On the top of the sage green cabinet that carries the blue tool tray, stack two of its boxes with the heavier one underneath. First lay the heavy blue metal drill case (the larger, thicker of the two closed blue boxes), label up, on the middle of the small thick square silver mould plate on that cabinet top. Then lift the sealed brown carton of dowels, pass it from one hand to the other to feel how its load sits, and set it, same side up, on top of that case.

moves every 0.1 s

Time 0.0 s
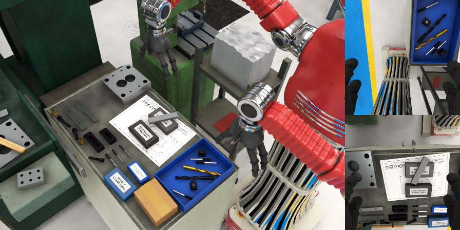C552 R489707472500600500565500424126t518426647i518574647m482574647r482426647e543638533 L552708380500600500435500576126t518574647i518426647m482426647r482574647e618676338

R501499501 L501499501
R501498501 Lt500502499i500498499m500498499r500502499
Lt500510495i500490495m500490495r500510495
Lt500519488i500480489m500480489r500520489
Lt500523483i500476484m500476484r500524484
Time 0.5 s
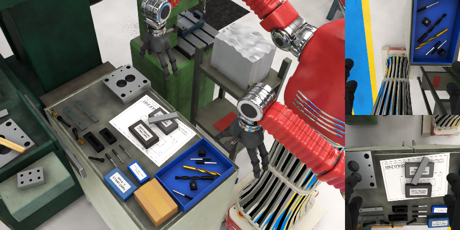C552 R489707473500600500565500424126t518426647i518574647m482574647r482426647e543638533 L552709380500600500435500576126t518584641i518417642m482417642r482583642e618676338

Lt500518485i500481486m500481486r500519486
Lt500509491
Li500495496m500495496r500505496
hold
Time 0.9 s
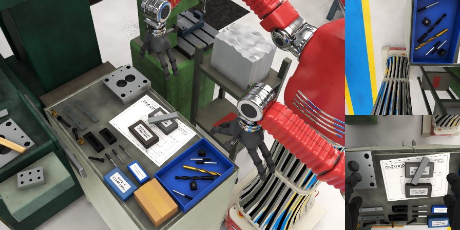C552 R489707473500600500565500424126t518426647i518574647m482574647r482426647e543638533 L552709380500600500435500576126t518600627i518399629m482399629r482601629e618676338

hold
R500501500 L500500500
R500508500e503499495 L500507500e501504499
R501516500e505502492 L501516500e501510497
R501521500e505508492 L501523500e501517497
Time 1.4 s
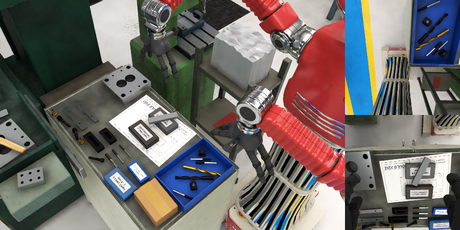C552 R489711473500600500565500424126t518426647i518574647m482574647r482426647e544638531 L552713380500600500435500576126t518600627i518398629m482398629r482602629e618678337

R500523500e503512493 L500523500e500519497
R500522501e502514494 L500522501e500519497
R501521501e502514495 L501520501e500519497
R501519500e502514495 L502519500e500519497
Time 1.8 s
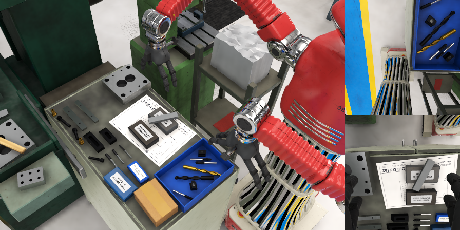C552 R488722472500600500565500424126t518426647i518574647m482574647r482426647e545644529 L552723380500600500435500576126t518600627i518398629m482398629r482602629e618686336

R501518500e503513495 L501518500e500518498
R501513501e504511495 L500513501e499515498
R501507501e505506495 L501507501e499509499
Re504500496
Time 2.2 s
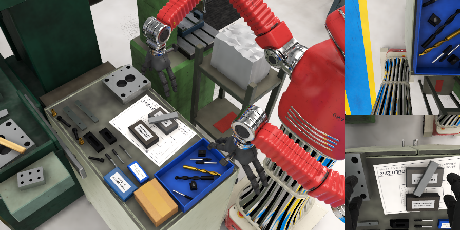C552 R489728472500600500565500424126t518426647i518574647m482574647r482426647e547648527 L552730380500600500435500576126t518600627i518398629m482398629r482602629e618693335

R501497501
hold
hold
L496502500498500503500t500499502i500501501m500501501r500499501e502496499
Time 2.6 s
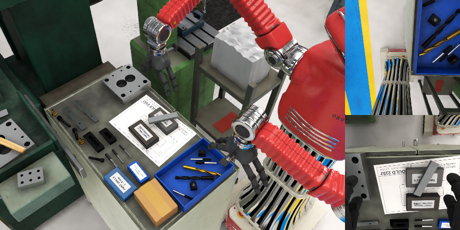C552 R489728473500600500565500424126t518426647i518574647m482574647r482426647e547648526 L552730380500600500435500576126t518600627i518398629m482398629r482602629e618692335

L492504499496501506500t500495504i500505503m500505503r500495503e501492500
L488506499494501509500t500492507i500509505m500509505r500491505e502490500
L485508499492501511500t500489508i500511507m500511507r500489507e502492500
L481513498491501513500t500495504i500506503m500506503r500494503e499501501
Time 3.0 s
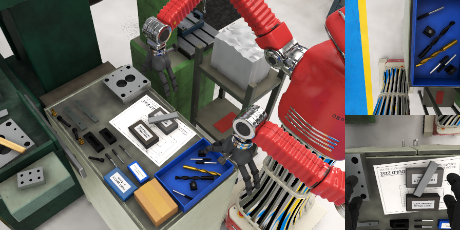C552 R489728473500600500565500424126t518426647i518574647m482574647r482426647e547648526 L547733379489599491436499577126t518593634i518406634m482406634r482594634e618689335

L475512497491502515500t500496504i500505504m500505504r500495504e497504502
L468512496492502514500t500501500i500501501m500501501r500499501e493504507
L458510495492501513500t500495503i500511506m500511506r500489506e489503513
L453510495494501511500t500498501i500502501m500502501r500498501e484507518
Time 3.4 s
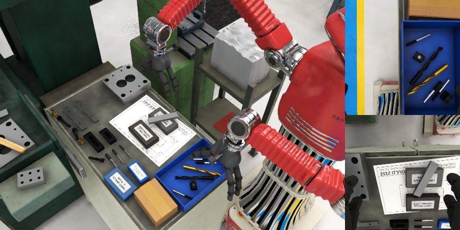C552 R489728472500600500565500424126t518426647i518574647m482574647r482426647e547649526 L532739376470593480438497578126t518589637i518412637m482412637r482588637e615691339

L451507495495501511500e483508519
L451508494495501510500
L453508494495500510500
L455507495496500509500
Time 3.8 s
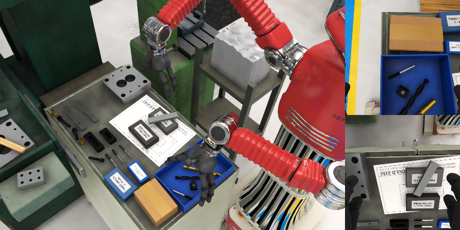C552 R489728472500600500565500424126t518426647i518574647m482574647r482426647e547648526 L511743373457586473439494579126t518588638i518412638m482412638r482588638e608694348

L461506496496501508500
L477502498
L492499500499500503500
hold
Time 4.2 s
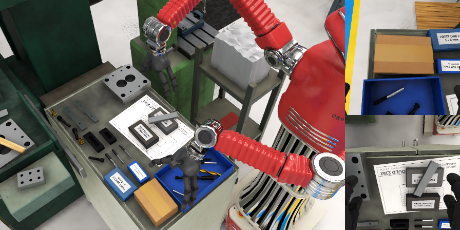C552 R488728473500600500565500424126t518426647i518574647m482574647r482426647e547648526 L500745372451582470440493580126t518588638i518412638m482412638r482588638e604697355

hold
hold
hold
hold
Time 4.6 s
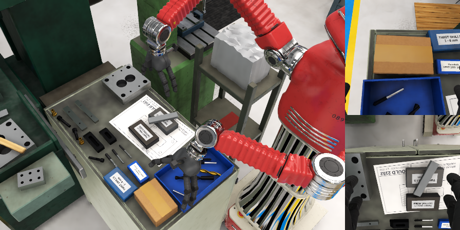C552 R489728472500600500565500424126t518426647i518574647m482574647r482426647e547648526 L500745372450582470440493580126t518588638i518412638m482412638r482588638e604697355

L501497501
hold
L501497501
hold
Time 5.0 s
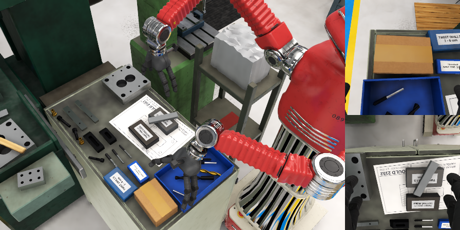C552 R489728472500600500565500424126t518426647i518574647m482574647r482426647e547648526 L500744372450582470440493580126t518588638i518412638m482412638r482588638e604697355

hold
L496505498
L492513495499499501500
L489520493
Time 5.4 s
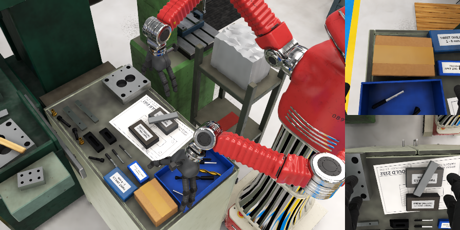C552 R489728472500600500565500424126t518426647i518574647m482574647r482426647e547648526 L498747371450581470440493579126t518588638i518412638m482412638r482588638e603698356

L487522491499499501500
L488521491
L490517493
L493513495500500501500
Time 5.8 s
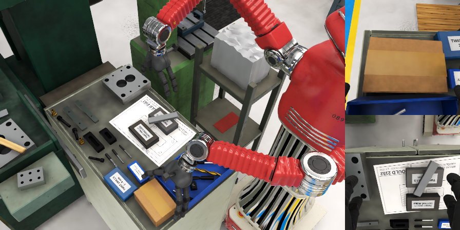C552 R489728472500600500565500424126t518426647i518574647m482574647r482426647e547648526 L493757367450581468439493579126t518588638i518412638m482412638r482588638e601704361

L495509496
L496508496
L496507497
hold
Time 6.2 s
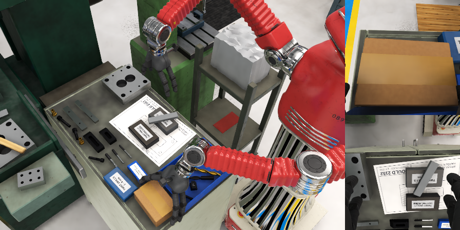C552 R489728472500600500565500424126t518426647i518574647m482574647r482426647e547648526 L490761365450581469439493579126t518588638i518412638m482412638r482589637e600707364

L500500500r500499501
Lm500500501r500498502
hold
Lt500499501i500501501m500502501r500499501
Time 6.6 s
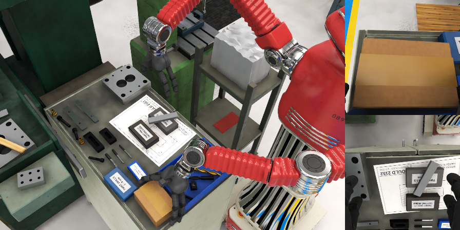C552 R489728472500600500565500424126t518426647i518574647m482574647r482426647e547648526 L490761365450581469439492579126t518588638i518412638m482411638r482590637e600707364

Lt500496503i500504503m500505503
Lt500495503m500507504r500499500
Lt500495503i500505503
Lt500496502i500505503m500505503
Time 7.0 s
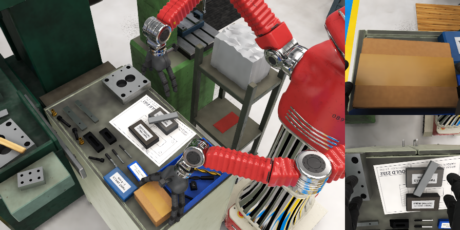C552 R489728472500600500565500424126t518426647i518574647m482574647r482426647e547648526 L490762365450581469439492579126t518583641i518416640m482417641r482590636e600707364

Lt500498502i500504503m500504503
Lt500498502i500504503m500504503
L500499500t500498502i500504503m500504503
Lt500496502i500506503m500506503
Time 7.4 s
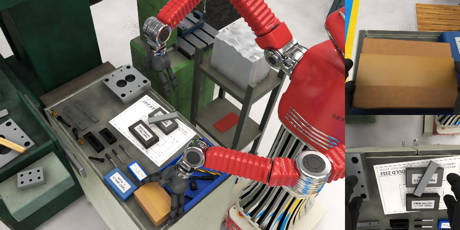C552 R489728472500600500565500424126t518426647i518574647m482574647r482426647e547648526 L490762365450581469439492579126t518581643i518421644m482420644r482590636e600707364

Lt500501499i500506503m500502501
Li500506502
Li500505501
Li500505500
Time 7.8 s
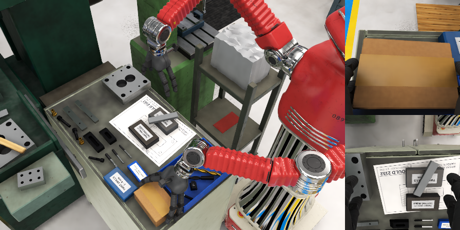C552 R489728472500600500565500424126t518426647i518574647m482574647r482426647e547648526 L490762365450581469439493579126t518582642i518428647m482422644r482590636e600707364

Li500505500
Li500505500
Li500505500r500499500
Li500504500
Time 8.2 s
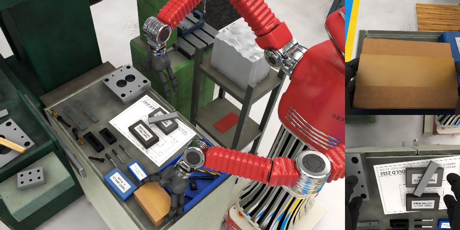C552 R489728472500600500565500424126t518426647i518574647m482574647r482426647e547648526 L490762365450581469439493579126t518582642i518435647m482422644r482590636e600707364

Li500504500
Lt500493503i500509502m500511504r500493504
Lt500477507i500534502m500535508r500471511
Lt500462508i500556495m500558505r500449513
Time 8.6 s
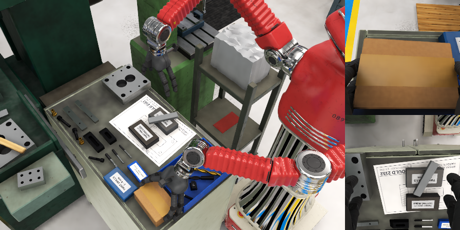C552 R489728472500600500565500424126t518426647i518574647m482574647r482426647e547648526 L490762365450581469439493579126t518579643i518437647m482429647r482586637e600707364

Lt500456507i500564490m500559501r500444510
Lt500456507i500564489m500550501r500448510
Lt500456507r500451510
Lt500457507i500565489r500453510
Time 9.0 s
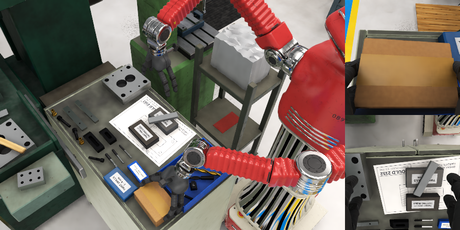C552 R489728472500600500565500424126t518426647i518574647m482574647r482426647e547648526 L490761365449581469439492579124t518579644i518438647m482436648r482580639e600707363

hold
hold
L501493502t500455507
L503486503
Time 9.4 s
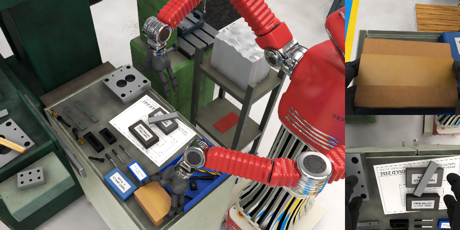C552 R489728472500600500565500424126t518426647i518574647m482574647r482426647e547648526 L491761365449580469439492579124t518579644i518439647m482436648r482579639e600707363

L505476504
L507467504
L510458507500500501500
L514454508m500548501r500455509
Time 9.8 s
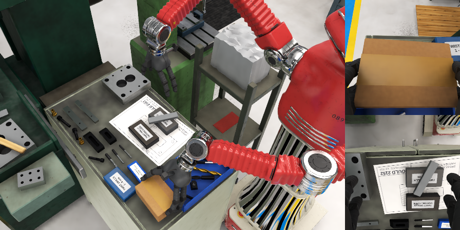C552 R488728472500600500565500424126t518426647i518574647m482574647r482426647e547648526 L493750366450580469439492579124t518579644i518439647m482436648r482579639e601701360

L524454508
L532459506501500500500
L535465504
L532472503
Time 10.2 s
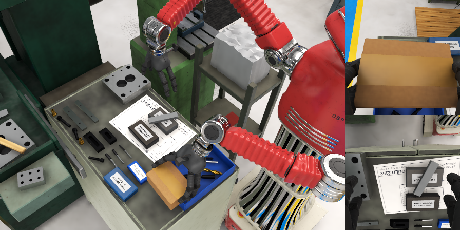C552 R488728472500600500565500424126t518426647i518574647m482574647r482426647e547648526 L504734369449580469439492579124t518579644i518439647m482436648r482579639e607691350

L520482503
L508491502
L502496501500500500500i500566488
hold
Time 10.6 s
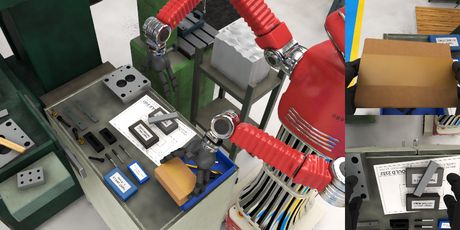C552 R488728472500600500565500424126t518426647i518574647m482574647r482426647e547648526 L509731370449581469439492579124t518579644i518439647m482436648r482579639e610688347

R502498501500500501500
R502499506499500504500
R502501512498499507500
R502504518497499511500
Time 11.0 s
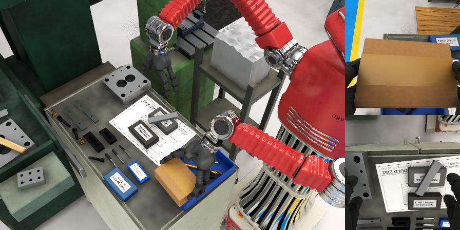C552 R488729475495600499565502424126t518426647i518574647m482574647r482426647e550648530 L509731370450581469439492579124t518579644i518439647m482436648r482579639e610688347

R502505521496499514500 Lt501454506i500567488m500547501r500456509
R503506524495499516500
R503507526495499517500
R503507526495498517500 Lt500456506i500565489
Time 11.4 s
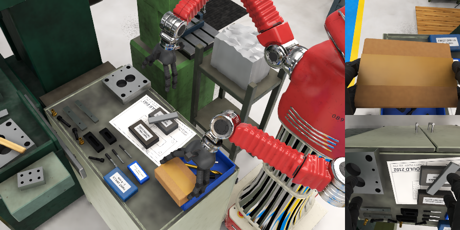C552 R488732484473596491565511425126t518426647i518574647m482574647r482426647e561650543 L509731370450581469439492579124t518578644i518439647m482436648r482579639e610688347

R502507526495498518500
R502507526496499518500 Li500566488r500457509
R503508527496499517500 Lt501455506i500567487
R503508526495499517500e529508518
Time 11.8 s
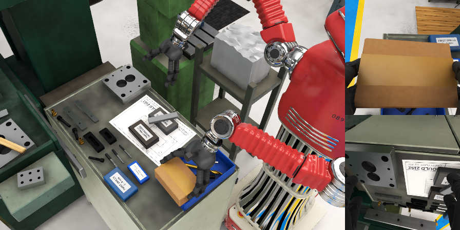C552 R487736495449585483562523425126t518426647i518574647m482574647r482426647e575649550 L509731370450581469439492579124t518579644i518439647m482436648r482579639e610688347

R502508523495499517500e525523526 Li500567488
R498509507495498514500e510533527 Li500566489
R493509488496498511500e492537521
R489506468498499504500
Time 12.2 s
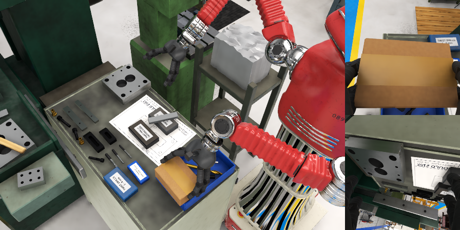C552 R486740497434571475559529425126t518426647i518574647m482574647r482426647e580662561 L509731370449581469439492579124t518578644i518439647m482436648r482579639e610688347

R487503455500500497500 Li500567488m500546501r500458509
R487501449501500494500
R488501450501499493500
R489500454501499494500e451538485
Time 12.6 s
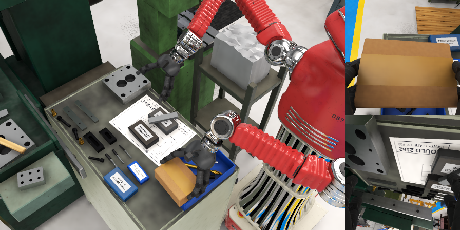C552 R480742476439576476562525425126t518426647i518574647m482574647r482426647e559674557 L509731370449581469439492579124t518578644i518439647m482436648r482579639e610688347

R491500458500499494500
R492500463500500495500
R493499471500500496500
R494500476500500497500e472570479
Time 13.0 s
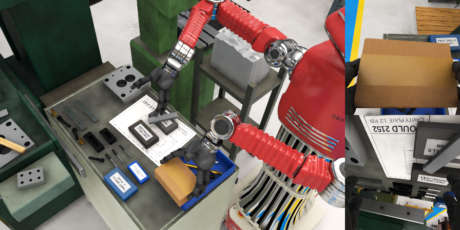C552 R477743460446581476564521426126t518426647i518574647m482574647r482426647e542699550 L509731370449581469439492579124t518578644i518439647m482436648r482579639e610688347

R495499477500500497500
R494499471500500497500
R492501463501500496500
R490501456501499495500
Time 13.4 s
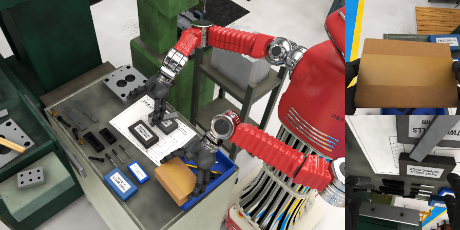C552 R474744448451584476565517426126t518426647i518574647m482574647r482426647e531724533 L509731370449581469439492579124t518578644i518439647m482436648r482579639e610688347

R489500451501499494500 Lt500454506m500545501r500459509
R489500450501500493500
R489500448500500493500
R488500449500500494500
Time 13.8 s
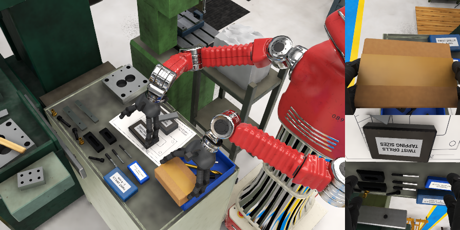C552 R469745426461589477567511427126t518426647i518574647m482574647r482426647e522732506 L509731370449581469439492579124t518578644i518438647m482436648r482579639e610688347

R488501449500499494500
R488501450500499494500
R489501449500500493500
R488501450501500494500 Li500568488m500545502r500460509
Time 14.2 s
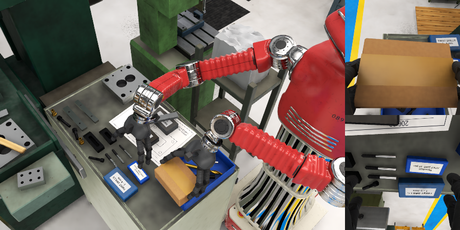C552 R464747403471593478569504428126t518426647i518574647m482574647r482426647e519728480 L509731370449581469439492579124t518578644i518438647m482436648r482579639e610688347

R489501455500500495500
R490500461500500495500 L502496501
R495500479
R499499493499500500500
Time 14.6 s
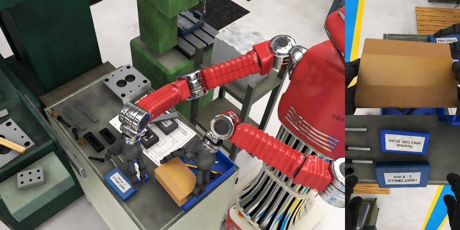C552 R461747387478595479569500428126t518426647i518574647m482574647r482426647e520720461 L509731369449581469439492579124t518578644i518439648m482436648r482579639e610688347

hold
R500498503
Lm499544502r500461509
hold
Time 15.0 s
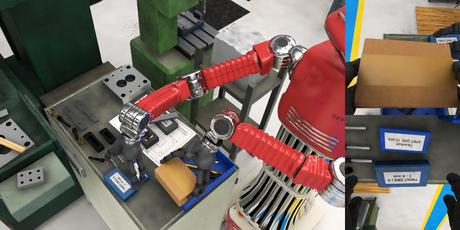C552 R461748387478595478569500428126t518426647i518574647m482574647r482426647e520721461 L509731370449581469439492579124t518578644i518439648m482436648r482579639e610688347

R501497502
R502496502
hold
hold
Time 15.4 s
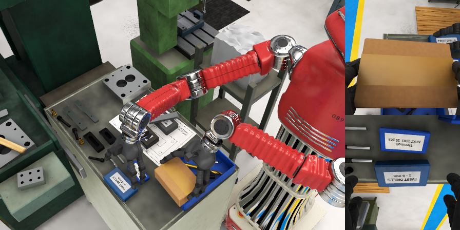C552 R461747387478595478569500428126t518426647i518574647m482574647r482426647e520721461 L509731370449581469439492579124t518578644i518439648m482436648r482579639e610688347

hold
R498508499
R496518496 Li499569488m499543502r499462509
R494526493
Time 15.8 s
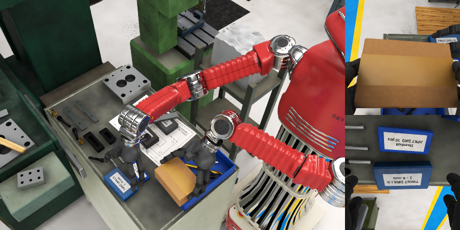C552 R460751386478595478569500428126t518426647i518574647m482574647r482426647e521722460 L509731370449581469439492579124t518578644i518439648m482436648r482579639e610688347

R493527493
R494523494
R496516496
R497511498
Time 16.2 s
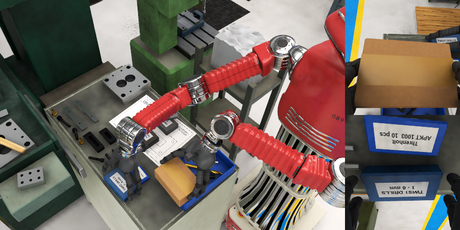C552 R457762383478595478569500428126t518426647i518574647m482574647r482426647e522723457 L509731370449581469439492579124t518579644i518439648m482436648r482579639e610688347

R498510498
R500505499
R501500500 Lt501453506i499569487m499542502r499463509
hold
hold
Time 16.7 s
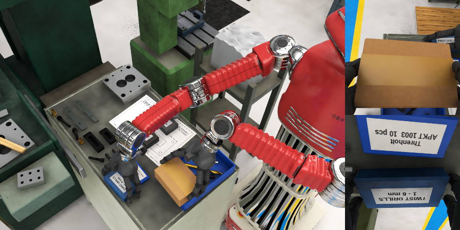C552 R456765383478595478569500428126t518428647i518572647m482572647r482428647e523724456 L509731370449581469439492579124t518578644i518439648m482436648r482580639e610688347

Rt500504500i500497500m500497500r500503500
Rt500505500i500495500m500495500r500505500
Rt500505500
Rt500504500i500496500m500496500r500504500
Rt500504500i500496500m500496500r500504500
Rt500504500i500496500m500496500r500504500
Ri500495500m500501500r500499500 Lt501452506i499570487m499542502r499464509
Rt500500501i500498501m500498501r500502501
Rt500515504i500476504m500475504r500525504
Rt500533503i500452500m500451500r500550500
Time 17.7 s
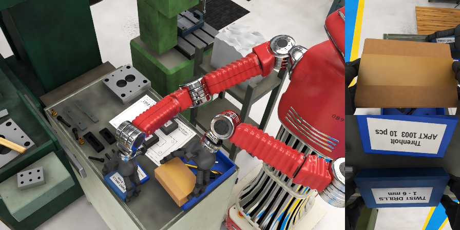C552 R456765383478595478569500428116t518433647i518566647m482565647r482434647e523724456 L509731370449581469439492579124t518578644i518439648m482436648r482580639e610688347

Rt500545499i500435492m500436492r500565492
R502495501m500436492r500564492
R503489502
R504479504i500435492
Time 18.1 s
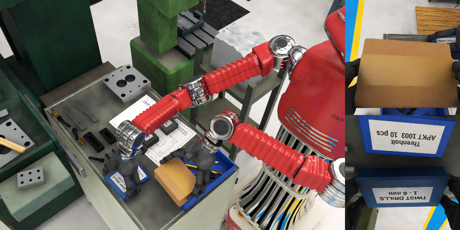C552 R456763383478595479569500428113t518436647i518565647m482565647r482436647e523724456 L509731369450581469439492579124t518578644i518439648m482436648r482580639e610688347

R506470505 Li499570487m499541502r499465509
R508464506
R508461507
R506466506
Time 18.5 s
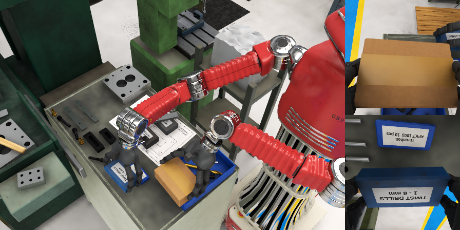C552 R459750385477595478569500428113t518436647i518565647m482565647r482436647e521720459 L509731370450581469439492579124t518578644i518439648m482436648r482580639e610688347

R505482503
hold
hold
R502496512
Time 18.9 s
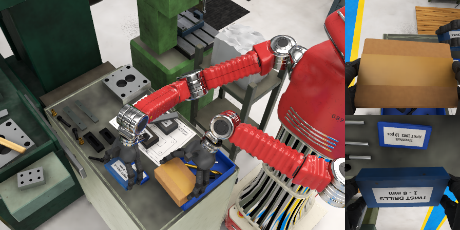C552 R459748386478595478569500428113t518436647i518565647m482565647r482436647e521719459 L509731369450581469439492579124t518579644i518439648m482436648r482580639e610688347

R504494524500501500500
R505494536
R507494543500501500500
R507494549500502500500e498516544
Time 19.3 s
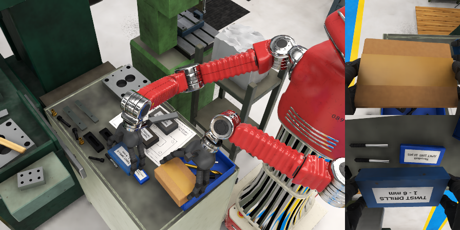C552 R461747401477595479568500427113t518436647i518565647m482565647r482436647e518723473 L509731370450581469439492579124t518579644i518439648m482436648r482580639e610688347

R508494553
R508494554500501499500 Lt500451506m499540502r499466509
R507493555500502499500
R507494556
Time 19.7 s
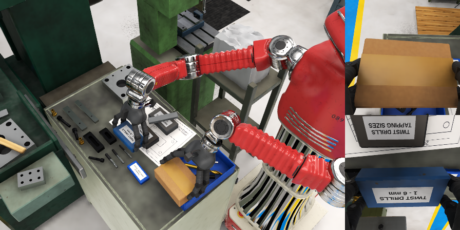C552 R463746424477595479566500425113t518436647i518565647m482565647r482436647e518728493 L509731370450581469439492579124t518579644i518439648m482436648r482580639e610688347

R507494556500502500500
R506495556
R505495554500502500500
R503495555
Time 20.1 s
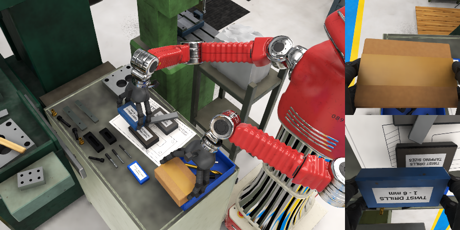C552 R464745447476595480564500423113t518436647i518565647m482565647r482436647e523728514 L509731370450581469439492579124t518579644i518439648m482436648r482580639e610688347

R501496555500502499500
R500496555500502499500
R499497556500502500500
R499497556500502500500
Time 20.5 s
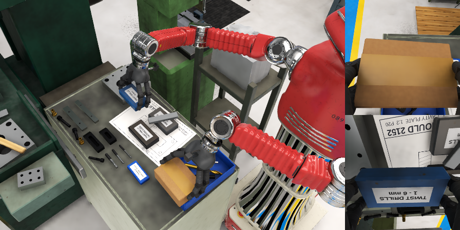C552 R463745470476595480562499422113t518436647i518565647m482565647r482436647e530721533 L509731370450581469439492579124t518579644i518439648m482436648r482580639e610688347

R499497553
R499497549501502500500 Lt501450506i499570487m499541502r499467509
R500496541
R500495539
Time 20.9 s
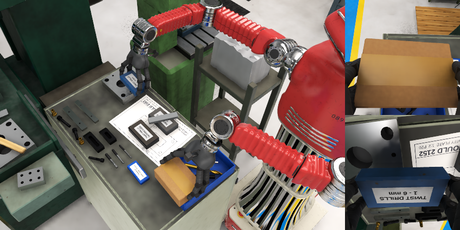C552 R461746490476595481561500421113t518436647i518565647m482565647r482436647e540704548 L509731370450581469439492579124t518578644i518439648m482436648r482580639e610688347

R500495542500501500500
R500495539500502500500
R500496526
hold
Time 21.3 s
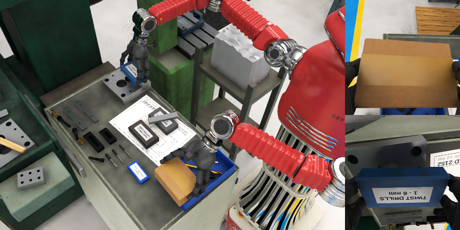C552 R460746503476595481559499420113t518436647i518565647m482565647r482436647e547687553 L509731370450581469439492579124t518579644i518439648m482436648r482580639e610688347

hold
hold
hold
hold
hold
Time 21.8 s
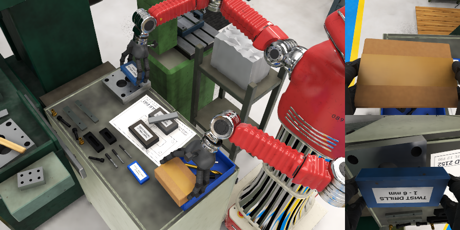C552 R460746502476595482559500419113t518436647i518565647m482565647r482436647e547687553 L509731370450581469439492579124t518578644i518439648m482436648r482580639e610688347

R503495500
hold
hold
hold
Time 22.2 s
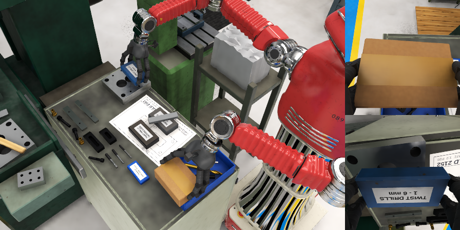C552 R461745502476595482559500419113t518436647i518565647m482565647r482436647e547686553 L509731370450581469439492579124t518578644i518439648m482436648r482580639e610688347

R495502503
R488509504500500499500
R483514504
R483514504
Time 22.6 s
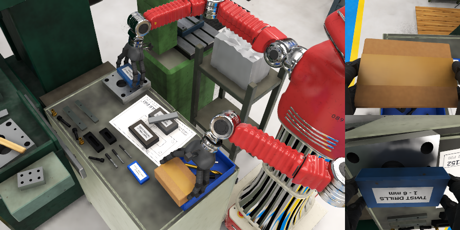C552 R455751503477596481559499420113t518436647i518565647m482565647r482436647e543694551 L509731370450581469439492579124t518579644i518439648m482436648r482580639e610688347

R487510503
R492505502 Lt501449506i499570487m499541502r499468509
R494503501
R496502501
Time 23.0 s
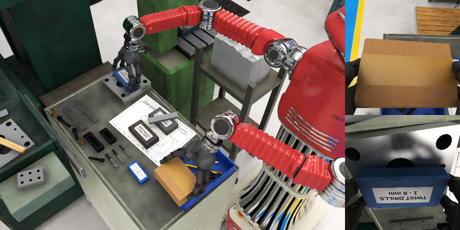C552 R450755504477596481559499420113t518436647i518565647m482565647r482436647e539706548 L509731370449581469439492579124t518578644i518439648m482436648r482580639e610688347

R498500501
hold
hold
hold
R502498501t500522502i500465502m500466502r500533502
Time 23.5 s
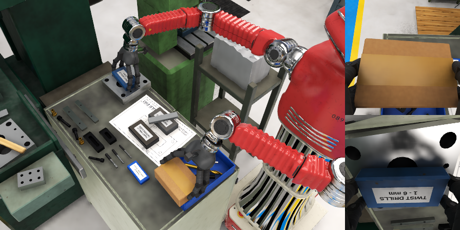C552 R450756504476595482559499419113t518436647i518565647m482565647r482436647e539708547 L509731370449581469439492579124t518578644i518439648m482436648r482580639e610688347

Rt500499500i500500501m500500501r500500501
Ri500501500m500501500r500499500
hold
Rt500500501i500499500m500499500r500500501
Ri500500501m500500501
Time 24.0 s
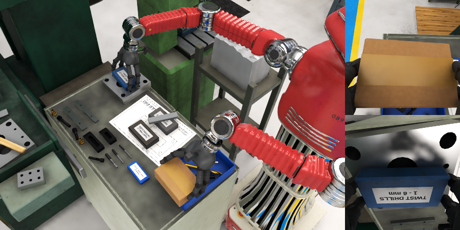C552 R450756504476595482559499419119t518433647i518568647m482567647r482433647e539708547 L509731370449581469439492579124t518578644i518439648m482436648r482580639e610688347

Rt500496500i500504501m500504501r500496501
Rt500492499i500507500m500506500r500493499
R501498500500500500500t500492499i500505499r500494499
Rt500497499m500502499
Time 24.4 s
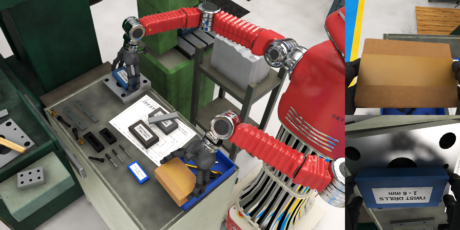C552 R450756504477596482559499420126t518425646i518574647m482573647r482426647e539708547 L509731370449581469439492579124t518578644i518439648m482436648r482580639e610688347

Rt500501500
hold
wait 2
R502487501 L504495504500504501500
R502475501 L508495506500508501500t501448506m499541502r499467509
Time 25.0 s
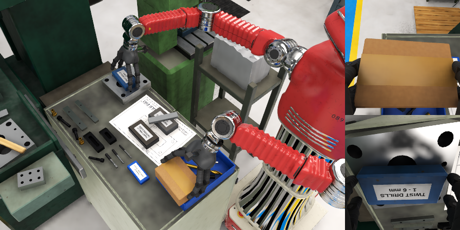C552 R450753504477596482559499419126t518426646i518574646m482573647r482426647e539708547 L509731371448580471442492581124t518578644i518439648m482436648r482580639e610688346

R503464499 L512495509500511501500
R506458496498499499500 L513495510500514501500
R513455489494498498500 L514495512500517501500
R521457481490496498500 L515495512500518501500
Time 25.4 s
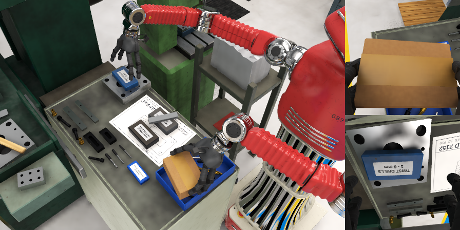C552 R453736500479595476561494421126t518426646i518574646m482574647r482426647e537710545 L514731375442580483461492592124t519578644i518439648m482436648r482580639e615689339

R526458477488495497500 L516495513500518501500
R528458476488495497500 L516494514500518501500
R527460476488495497500 L515495513500518501500
R526460476487495497500 L515495513500519501500
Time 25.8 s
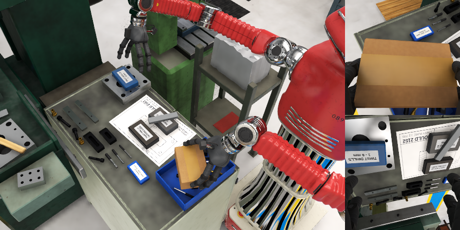C552 R465719489485590458566478428126t518426646i518574646m482574647r482426647e538706546 L520730381439579499488492599124t519578644i518439648m482436648r482580639e621691333

R527459475486494496500 L515495512500519501500
R527459476487494496500 L515494513500518501500
R526460476487495497500e495499495 L514495513501518500500
R526463477487495498500e499496499 L514495512501518500500
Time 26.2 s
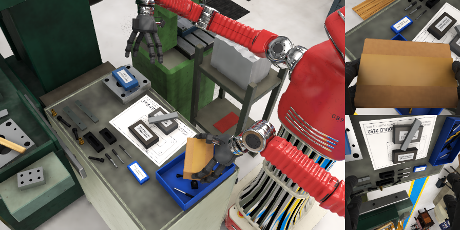C552 R476702478493581441569461439126t518426646i518574646m482574647r482426647e536707544 L526730387441579516516492598124t519578644i518439648m482436648r482580639e625694328

R525472480488494500500e511485512 L512495511500516501500
R522484482489494502500e527465528 L509494510500514501500
R520491484490494503500e537454531 L507494510501513501500
R519499487489495505500e539456527 L506494509501513501500
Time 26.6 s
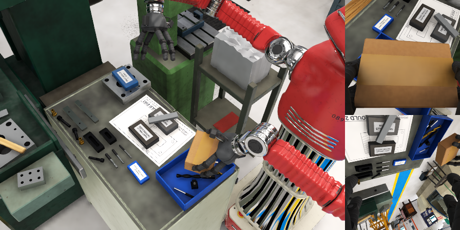C552 R486696470497571429576455452126t518426646i518574646m482574647r482426647e545695552 L529729392444578529536492593124t519578644i518439648m482436648r482580639e627696326

R518507488489495507500e536470522 L505494508501513501500
R518512490489494509500e533482519 L503493510501514500500
R520515489488494510500e529491516 L501492512501516500500t500447506
R522516487487493510500e524500514 L499491513500518501500
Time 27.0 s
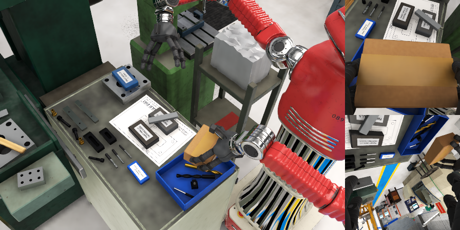C552 R494702464495557418585459466126t518426646i518574646m482574647r482426647e559686561 L530728396452578541557491582124t518578644i518439648m482436648r482580639e625699327

R523515485487493511500 L499491512500518501500
R523516484487492511500 L498490513501518501500
R523516485487492511500 L498491513501518500500
R524515485487492511500 L498491513501518501500
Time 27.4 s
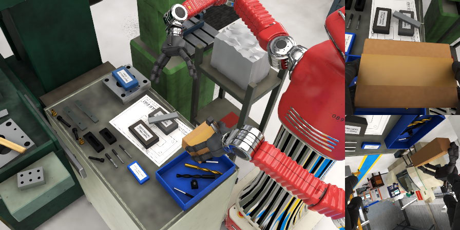C552 R504709457498539408593468484126t518426646i518574646m482574647r482426647e566689565 L529725402465577553577491563124t518578644i518439648m482436648r482580639e620701332

R524515485487492511500 L497490513501518501500
R523515484487492511500 L497491512501518501500
R523516484486492511500 L497490513501518501500
R523515484487493511500 L497491512500518500500
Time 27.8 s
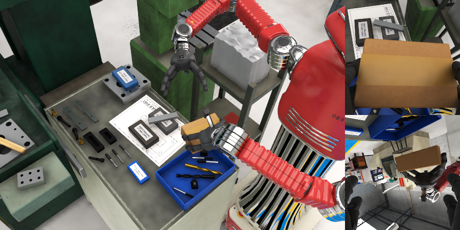C552 R514716450504520402598482500126t518426646i518574646m482574647r482426647e567697567 L527723407480576562591492540124t518578644i518439648m482436648r482580639e613702340

R524515484487493511500 L497490513500518500500
R522515485488492511500 L498491513501517501500
R521514485488493510500 L498492512501515501500
R516510489491495508500 L499493508501511500500
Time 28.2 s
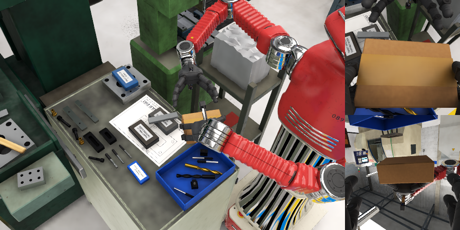C552 R523722443512503401599497512126t518426646i518574646m482574647r482426647e565705566 L526721413495576565598492517124t518578644i518439648m482436648r482580639e605700351

L500494504500505500500
R503499500
hold
L502497500500500500500
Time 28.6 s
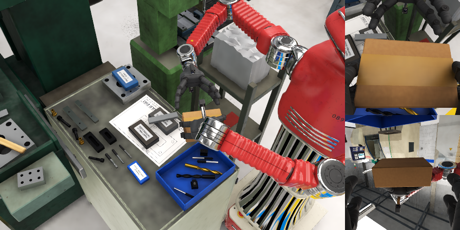C552 R524722442513501401599500513126t518426646i518574646m482574647r482426647e564706566 L526720413497576565599492514124t518578644i518439648m482436648r482580639e604699354

hold
L501496500
R501499500
hold
hold
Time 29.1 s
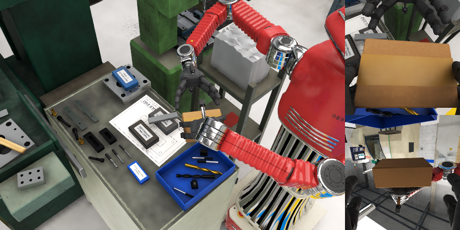C552 R524723442513501401599500513126t518426646i518574646m482574647r482426647e564706566 L526721413497576565599492514124t518578644i518439648m482436648r482580639e604699354

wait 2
Rt500496498i500504498m500504498r500496498
Rt500487493i500513493m500514493r500487493
Rt500479486i500522487m500523487r500478487
Rt500478483i500524484m500524484r500476484
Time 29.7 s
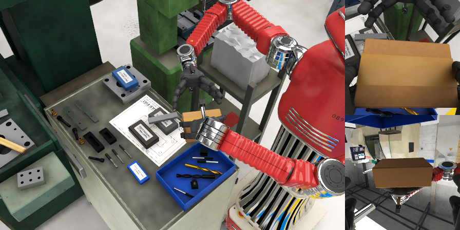C552 R524723442513501401599500513126t518414640i518585641m482586641r482415641e564706566 L526721413497576565599492514124t518578644i518439648m482436648r482580639e604699354

Ri500517488
hold
Rt500497498
hold
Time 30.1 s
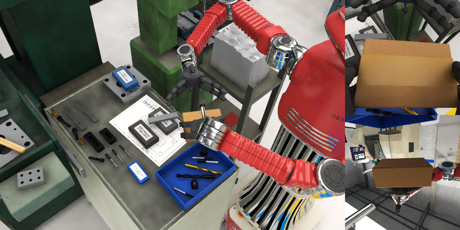C552 R524723442513501401599500513126t518399627i518602629m482601629r482398629e564706566 L526721413497576565599492514124t518578644i518439648m482436648r482580639e604699354

Rt500502502i500498501m500498501r500501500
Rt500507506i500494504m500494504r500505503
Rt500510508i500491505m500491505r500509505
Rt500511509i500490507m500490507r500511507
Rt500506504i500489507m500489507r500511507
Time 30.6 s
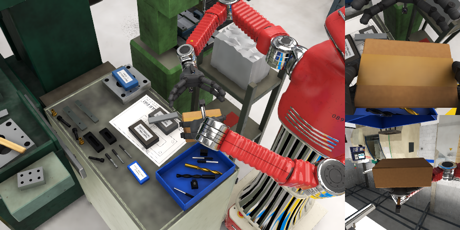C552 R524723442513501401599500513126t518408635i518593634m482593634r482406634e564706566 L526721413497576565599492514124t518578644i518439648m482436648r482580639e604699354

Rt500505504i500496503m500496503r500504503
Rt500504503i500497502m500496502r500503502
Ri500497502m500497502r500503502
Rt500504501i500490505m500490505r500510505
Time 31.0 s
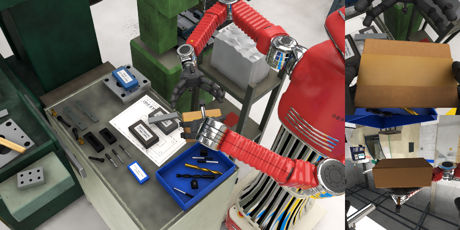C552 R524723442513501401599500513126t518414639i518587638m482587639r482412638e564706566 L526721413497576565599492514124t518578644i518439648m482436648r482580639e604699354

Rt500501500i500498501m500500501r500502501
R501497501t500502501i500496502m500497501r500504502
R501495501503499500500t500507504i500490504m500490504r500510504
R501493500507499501500t500513506i500480507m500480507r500520507
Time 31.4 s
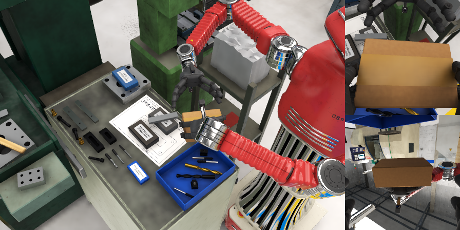C552 R524722442514503401599499514126t518418641i518580642m482581642r482419642e564705566 L526721413497576565599492514124t518578644i518439648m482436648r482580639e604699354

R502491495511500502500t500498499i500503499m500503499r500497499
R503490489513500502500t500492497i500511496m500511496r500489496
R504495478509500501500t500491496i500514494m500514494
R505502468m500506497
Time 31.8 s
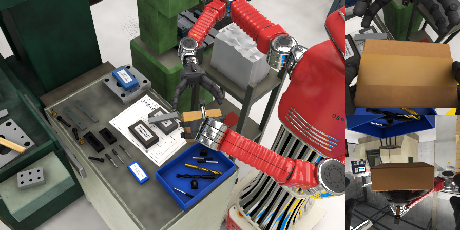C552 R525720437514519403599500514126t518416641i518583641m482583641r482417641e560701564 L526720413497576565599492514124t518578644i518439648m482436648r482580639e604699354

R504504471
R503502480
R504501486
R504500488
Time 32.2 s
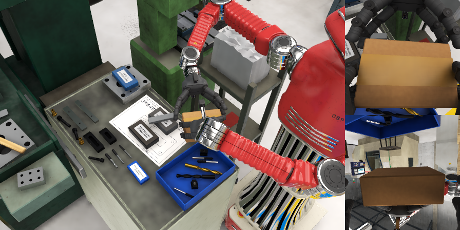C552 R526723427514519403599500514126t518415640i518585640m482585640r482415640e552702558 L526721413497576565599492514124t518578644i518439648m482436648r482580639e604699354

R502499493
hold
R502498501
R502498501
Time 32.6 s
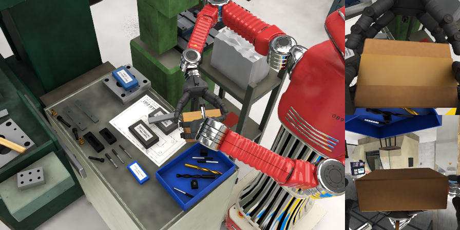C552 R526723425514519403599500514126t518415640i518585640m482585640r482415640e550702557 L526721413497576565599492514124t518578644i518439648m482436648r482580639e604699354

Rt500502501m500499501r500503501
Rt500506504i500497503m500495504r500506504
Rm500495503
Ri500496503m500493504r500504503
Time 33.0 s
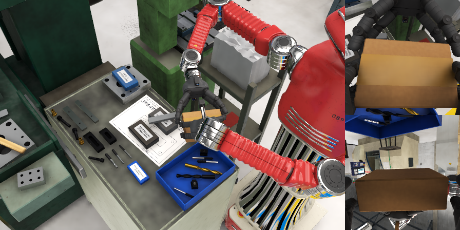C552 R526723425514519403599500514126t518420643i518583641m482582643r482419643e550702557 L526721413497576565599492514124t518578644i518439648m482436648r482580639e604699354

Rt500503502i500493504m500492504r500506503
Ri500493504m500494503r500507503
Rt500503501i500493503m500495502r500507502
Rt500503502i500494502m500495501
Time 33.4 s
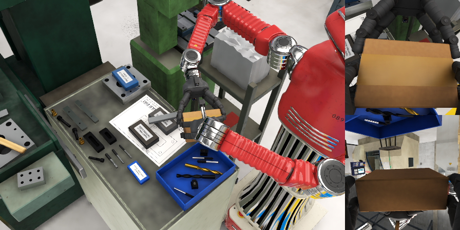C552 R526723425514519403599500514126t518423645i518576646m482574646r482426646e550702557 L526721413497576565599492514124t518579644i518439648m482436648r482580639e604699354

Rt500503502i500494501m500498501r500499500
Rt500503501
Rt500505500i500497500
Rt500513504i500481505m500479505r500524506
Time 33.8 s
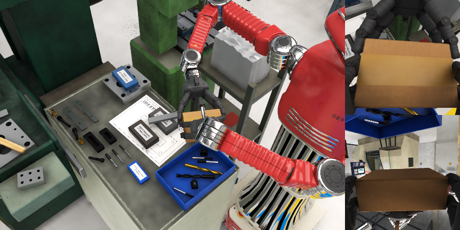C552 R526723425514519403599500514126t518426646i518571646m482574647r482424646e550702557 L526721413497576565599492514124t518578644i518439648m482436648r482580639e604699354

Rt500529506i500455505m500453505r500548506
Rt500545504i500432497m500431497r500569498
Rt500544504r500566498
hold
Ri500433496m500434497r500564498
hold
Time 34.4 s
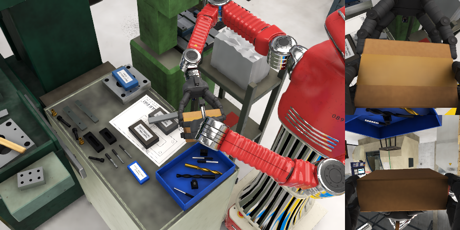C552 R526723425514519403599500514124t518429647i518569647m482570647r482430647e550702557 L526721413497576565599492514124t518579644i518439648m482436648r482580639e604699354

hold
L501498501t501470508i499541500m499523504r499482507
Lt500497501i500504501m500502501r500498501
Lt500501500i500499500m500499500r500500501
L502497500r500499501
Lt500500501i500500501m500501501r500498502
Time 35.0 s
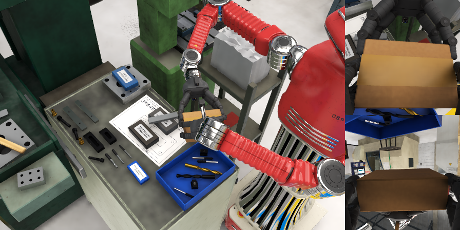C552 R526723425514519403599500514124t519429647i518569647m482570647r482430647e550702557 L526721413497576565599492514126t518581643i518436648m482433647r482584637e604699354

Li500500501m500500501r500498502
Lt500503498i500496500m500497501r500501501
Lt500504498i500489498m500492499r500501504
Lt500504496i500485495m500488495
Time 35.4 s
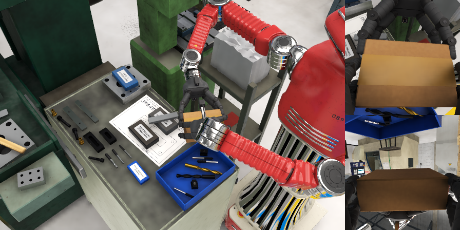C552 R526723425514519403599500514124t519429647i518569647m482570647r482430647e550702557 L526721413497575566599492514126t518584642i518429647m482424646r482589638e604699354

Lt500505496i500484493m500485492r500499503
Lt500506494i500486492m500483489r500499500
Lt500507494i500488492m500489492r500501498
Lt500503497m500496496r500501497
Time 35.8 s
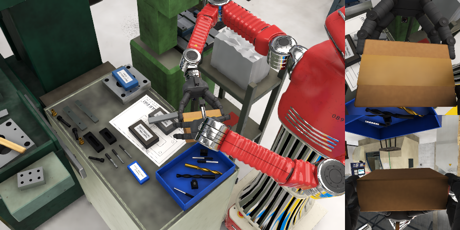C552 R526723425514520403599500514124t519429647i518569647m482570647r482430647e550702557 L526720413497576565599492514126t518591635i518413638m482409636r482590638e604699354

hold
Lt500498501m500501500
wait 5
L501497500
Rr500563498
hold
hold
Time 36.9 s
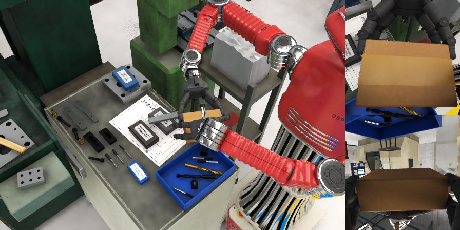C552 R526723425514520403599500514124t519429647i518569647m482570647r482430647e550702557 L526720413497576565599492514126t518590636i518410636m482410636r482590636e604699354

L502491495
L503484489
L503478484
L503475482
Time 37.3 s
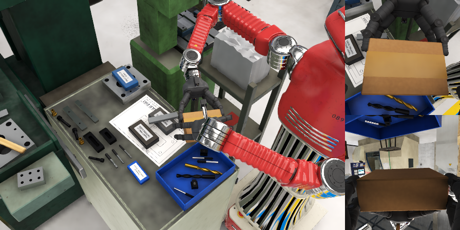C552 R526723425514520403599500514124t519429647i518569647m482570647r482430647e550702557 L527715409497576565599492514126t518590636i518410636m482410636r482590636e605696353

L504472481
R500497502 L504473483
R493499508499503500500 L503481490
R485501516499506500500 L502492498
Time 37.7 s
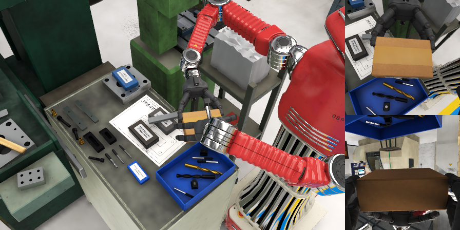C552 R525724426512520403599500513124t519429647i518569647m482570647r482430647e551702558 L528706402497576565599492514126t518590636i518410636m482410636r482590636e606690353

R476504524499509500500e517503513
R471505529498511500500
R466507534498514500500
R465508537499514500500
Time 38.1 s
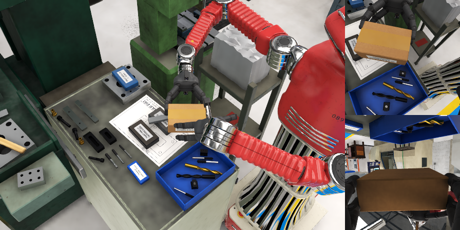C552 R512727437497519402600500497124t519429647i518569647m482570647r482430647e559703563 L528706402497576565599492514126t518590636i518410636m482410636r482590636e606690353

R463509538499515500500
R463508537498515501500
R463508536498515501500
R464507538499515500500i500432496r500562499
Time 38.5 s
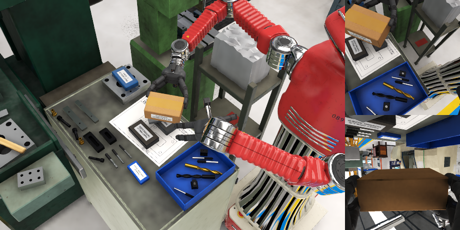C552 R494733453475518405597500475124t519429647i518569647m482570647r482430647e565704567 L528706402497576565599492514126t518590636i518410636m482410636r482590636e606690353

R467507539499515500500e513510506
R469506542498516501500
R473503544498517501500
R476502548499518501500
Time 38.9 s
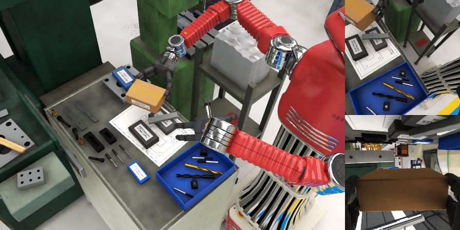C552 R479737471454517413588499453124t519429647i518569647m482570647r482430647e572708569 L528706402497576565599492514126t518590636i518410636m482410636r482590636e606690353

R479500549499518501500
R481499550498518501500
R481499549498518501500
R481500549499518501500
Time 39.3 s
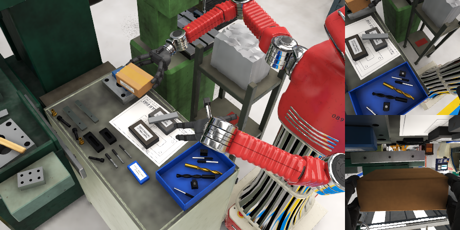C552 R469738492432516428573499431124t519429647i518569647m482570647r482430647e580711572 L528706402497576565599492514126t518590636i518410636m482410636r482590636e606690353

R482499547499517502500
R486498539499515502500
R492497524499509501500
R498496508499503501500
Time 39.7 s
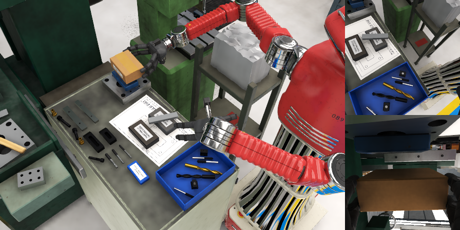C552 R462739509419515444557499418124t519429647i518569647m482570647r482430647e585714573 L528706402497576565599492514126t518590636i518410636m482410636r482590636e606690353

hold
hold
R497505500499500502500
R493514500498500502500
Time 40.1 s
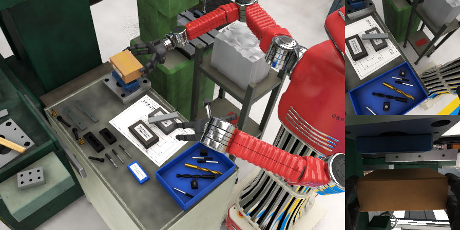C552 R461740509418514444557499418124t519429647i518569647m482570647r482430647e584716572 L528706402497576565599492514126t518590636i518410636m482410636r482590636e606690353

R492515499
R494511500
R497507500
R499505500
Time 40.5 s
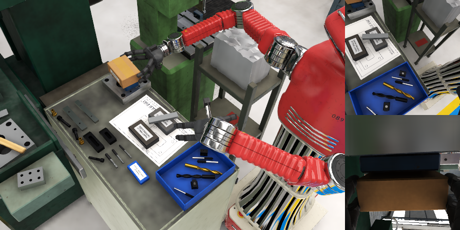C552 R458747509418513444557499418124t519429647i518569647m482570647r482430647e581723571 L528706402497576565599492514126t518590636i518410636m482410636r482590636e606690353

R499501500
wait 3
Rm501434497r501561499
hold
R502495500
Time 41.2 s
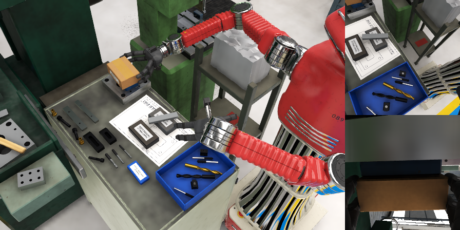C552 R457749509418513444557499418124t519429647i518569647m482570647r482430647e581724570 L528706402497576565599492514126t518590636i518410636m482410636r482590636e606690353

R502494500
hold
Ri501431495m501434497r501561499
hold
Rt499535505i501444501m501446502r501549503
Rt500513503i500479504m500480504r500519504
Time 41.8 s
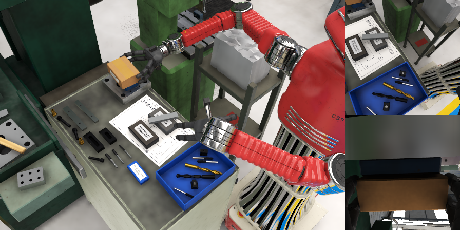C552 R458748509418514444557499418124t519429647i518569647m482570647r482430647e581723570 L528706402497576565599492514126t518590636i518410636m482410636r482590636e606690353

Rt500499500i500500501m500500501r500500501
Ri500501500
Rt500500501m500500501r500501501
Rt500501501i500500501m500499501r500501501
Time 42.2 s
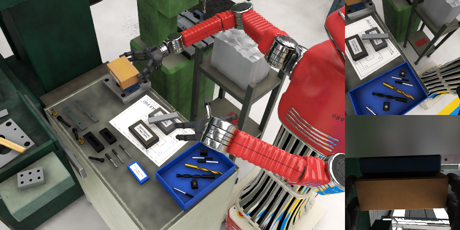C552 R458748509418513444557499418126t519426646i518572646m482573647r482426646e581723570 L528706402497576565599492514126t518590636i518410636m482410636r482590636e606690353

Rt500499500i500501501m500501500r500499500
Rt500495498i500506498m500504498r500496498
Rt500491494i500510494m500509494r500492495
Ri500508495m500509494r500491495
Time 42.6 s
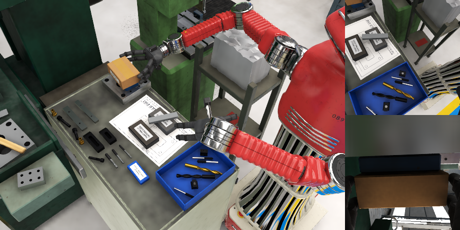C552 R458747509418512444557499418126t519421644i518577645m482577645r482422645e581724570 L528706402497576565599492514126t518590636i518410636m482410636r482590636e606690353

Rt500497497m500505497r500495497
Rr500499499
R501499501
hold
R501498501
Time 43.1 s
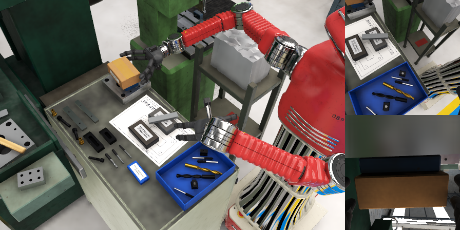C552 R458748509418513444557499418126t519418641i518582642m482583642r482418642e581724570 L528706402497576565599492514126t518590636i518410636m482410636r482590636e606690353

R502491501
R503482502
R504475502
R505470503
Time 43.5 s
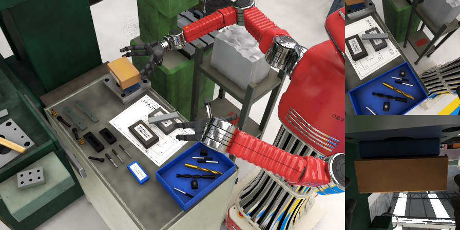C552 R459740510418513444557499418126t519418641i518582642m482583642r482418642e582719571 L528706402497576565599492514126t518590636i518410636m482410636r482590636e606690353

R506464504
R507461505
R507460504
R506465504
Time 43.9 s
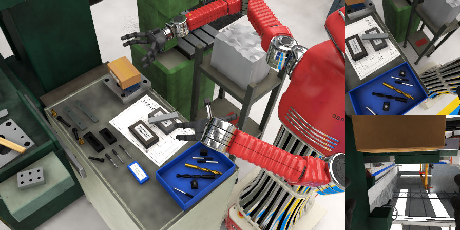C552 R462725511418513444557499418126t519418641i518582642m482583642r482418642e585706573 L528706402497576565599492514126t518590636i518410636m482410636r482590636e606690353

R503477503
hold
hold
R501499500
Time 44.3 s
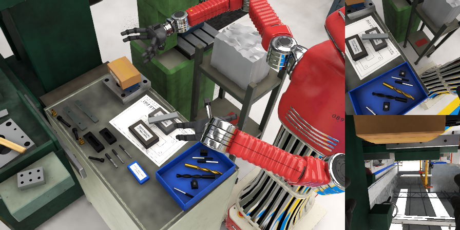C552 R462721512418513444557499418126t519418641i518582642m482583642r482418642e586701574 L528706402497576565599492514126t518590636i518410636m482410636r482590636e606690353

hold
hold
hold
hold
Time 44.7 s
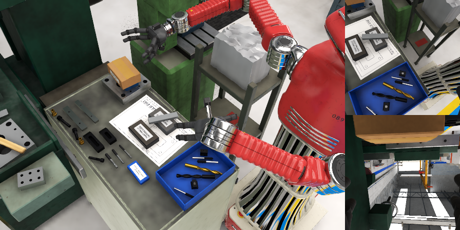C552 R462721512418513444557499418126t519418641i518582642m482583642r482418642e586701574 L528706402497576565599492514126t518590636i518410636m482410636r482590636e606690353

hold
hold
hold
hold
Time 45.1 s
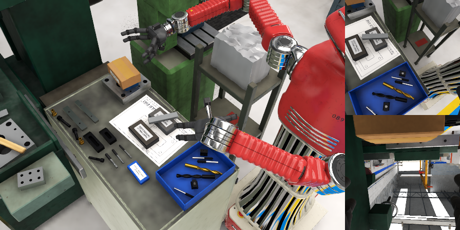C552 R462721512418513444557499418126t519418641i518582642m482583642r482418642e586702574 L528706402497576565599492514126t518590636i518410636m482410636r482590636e606690353

done
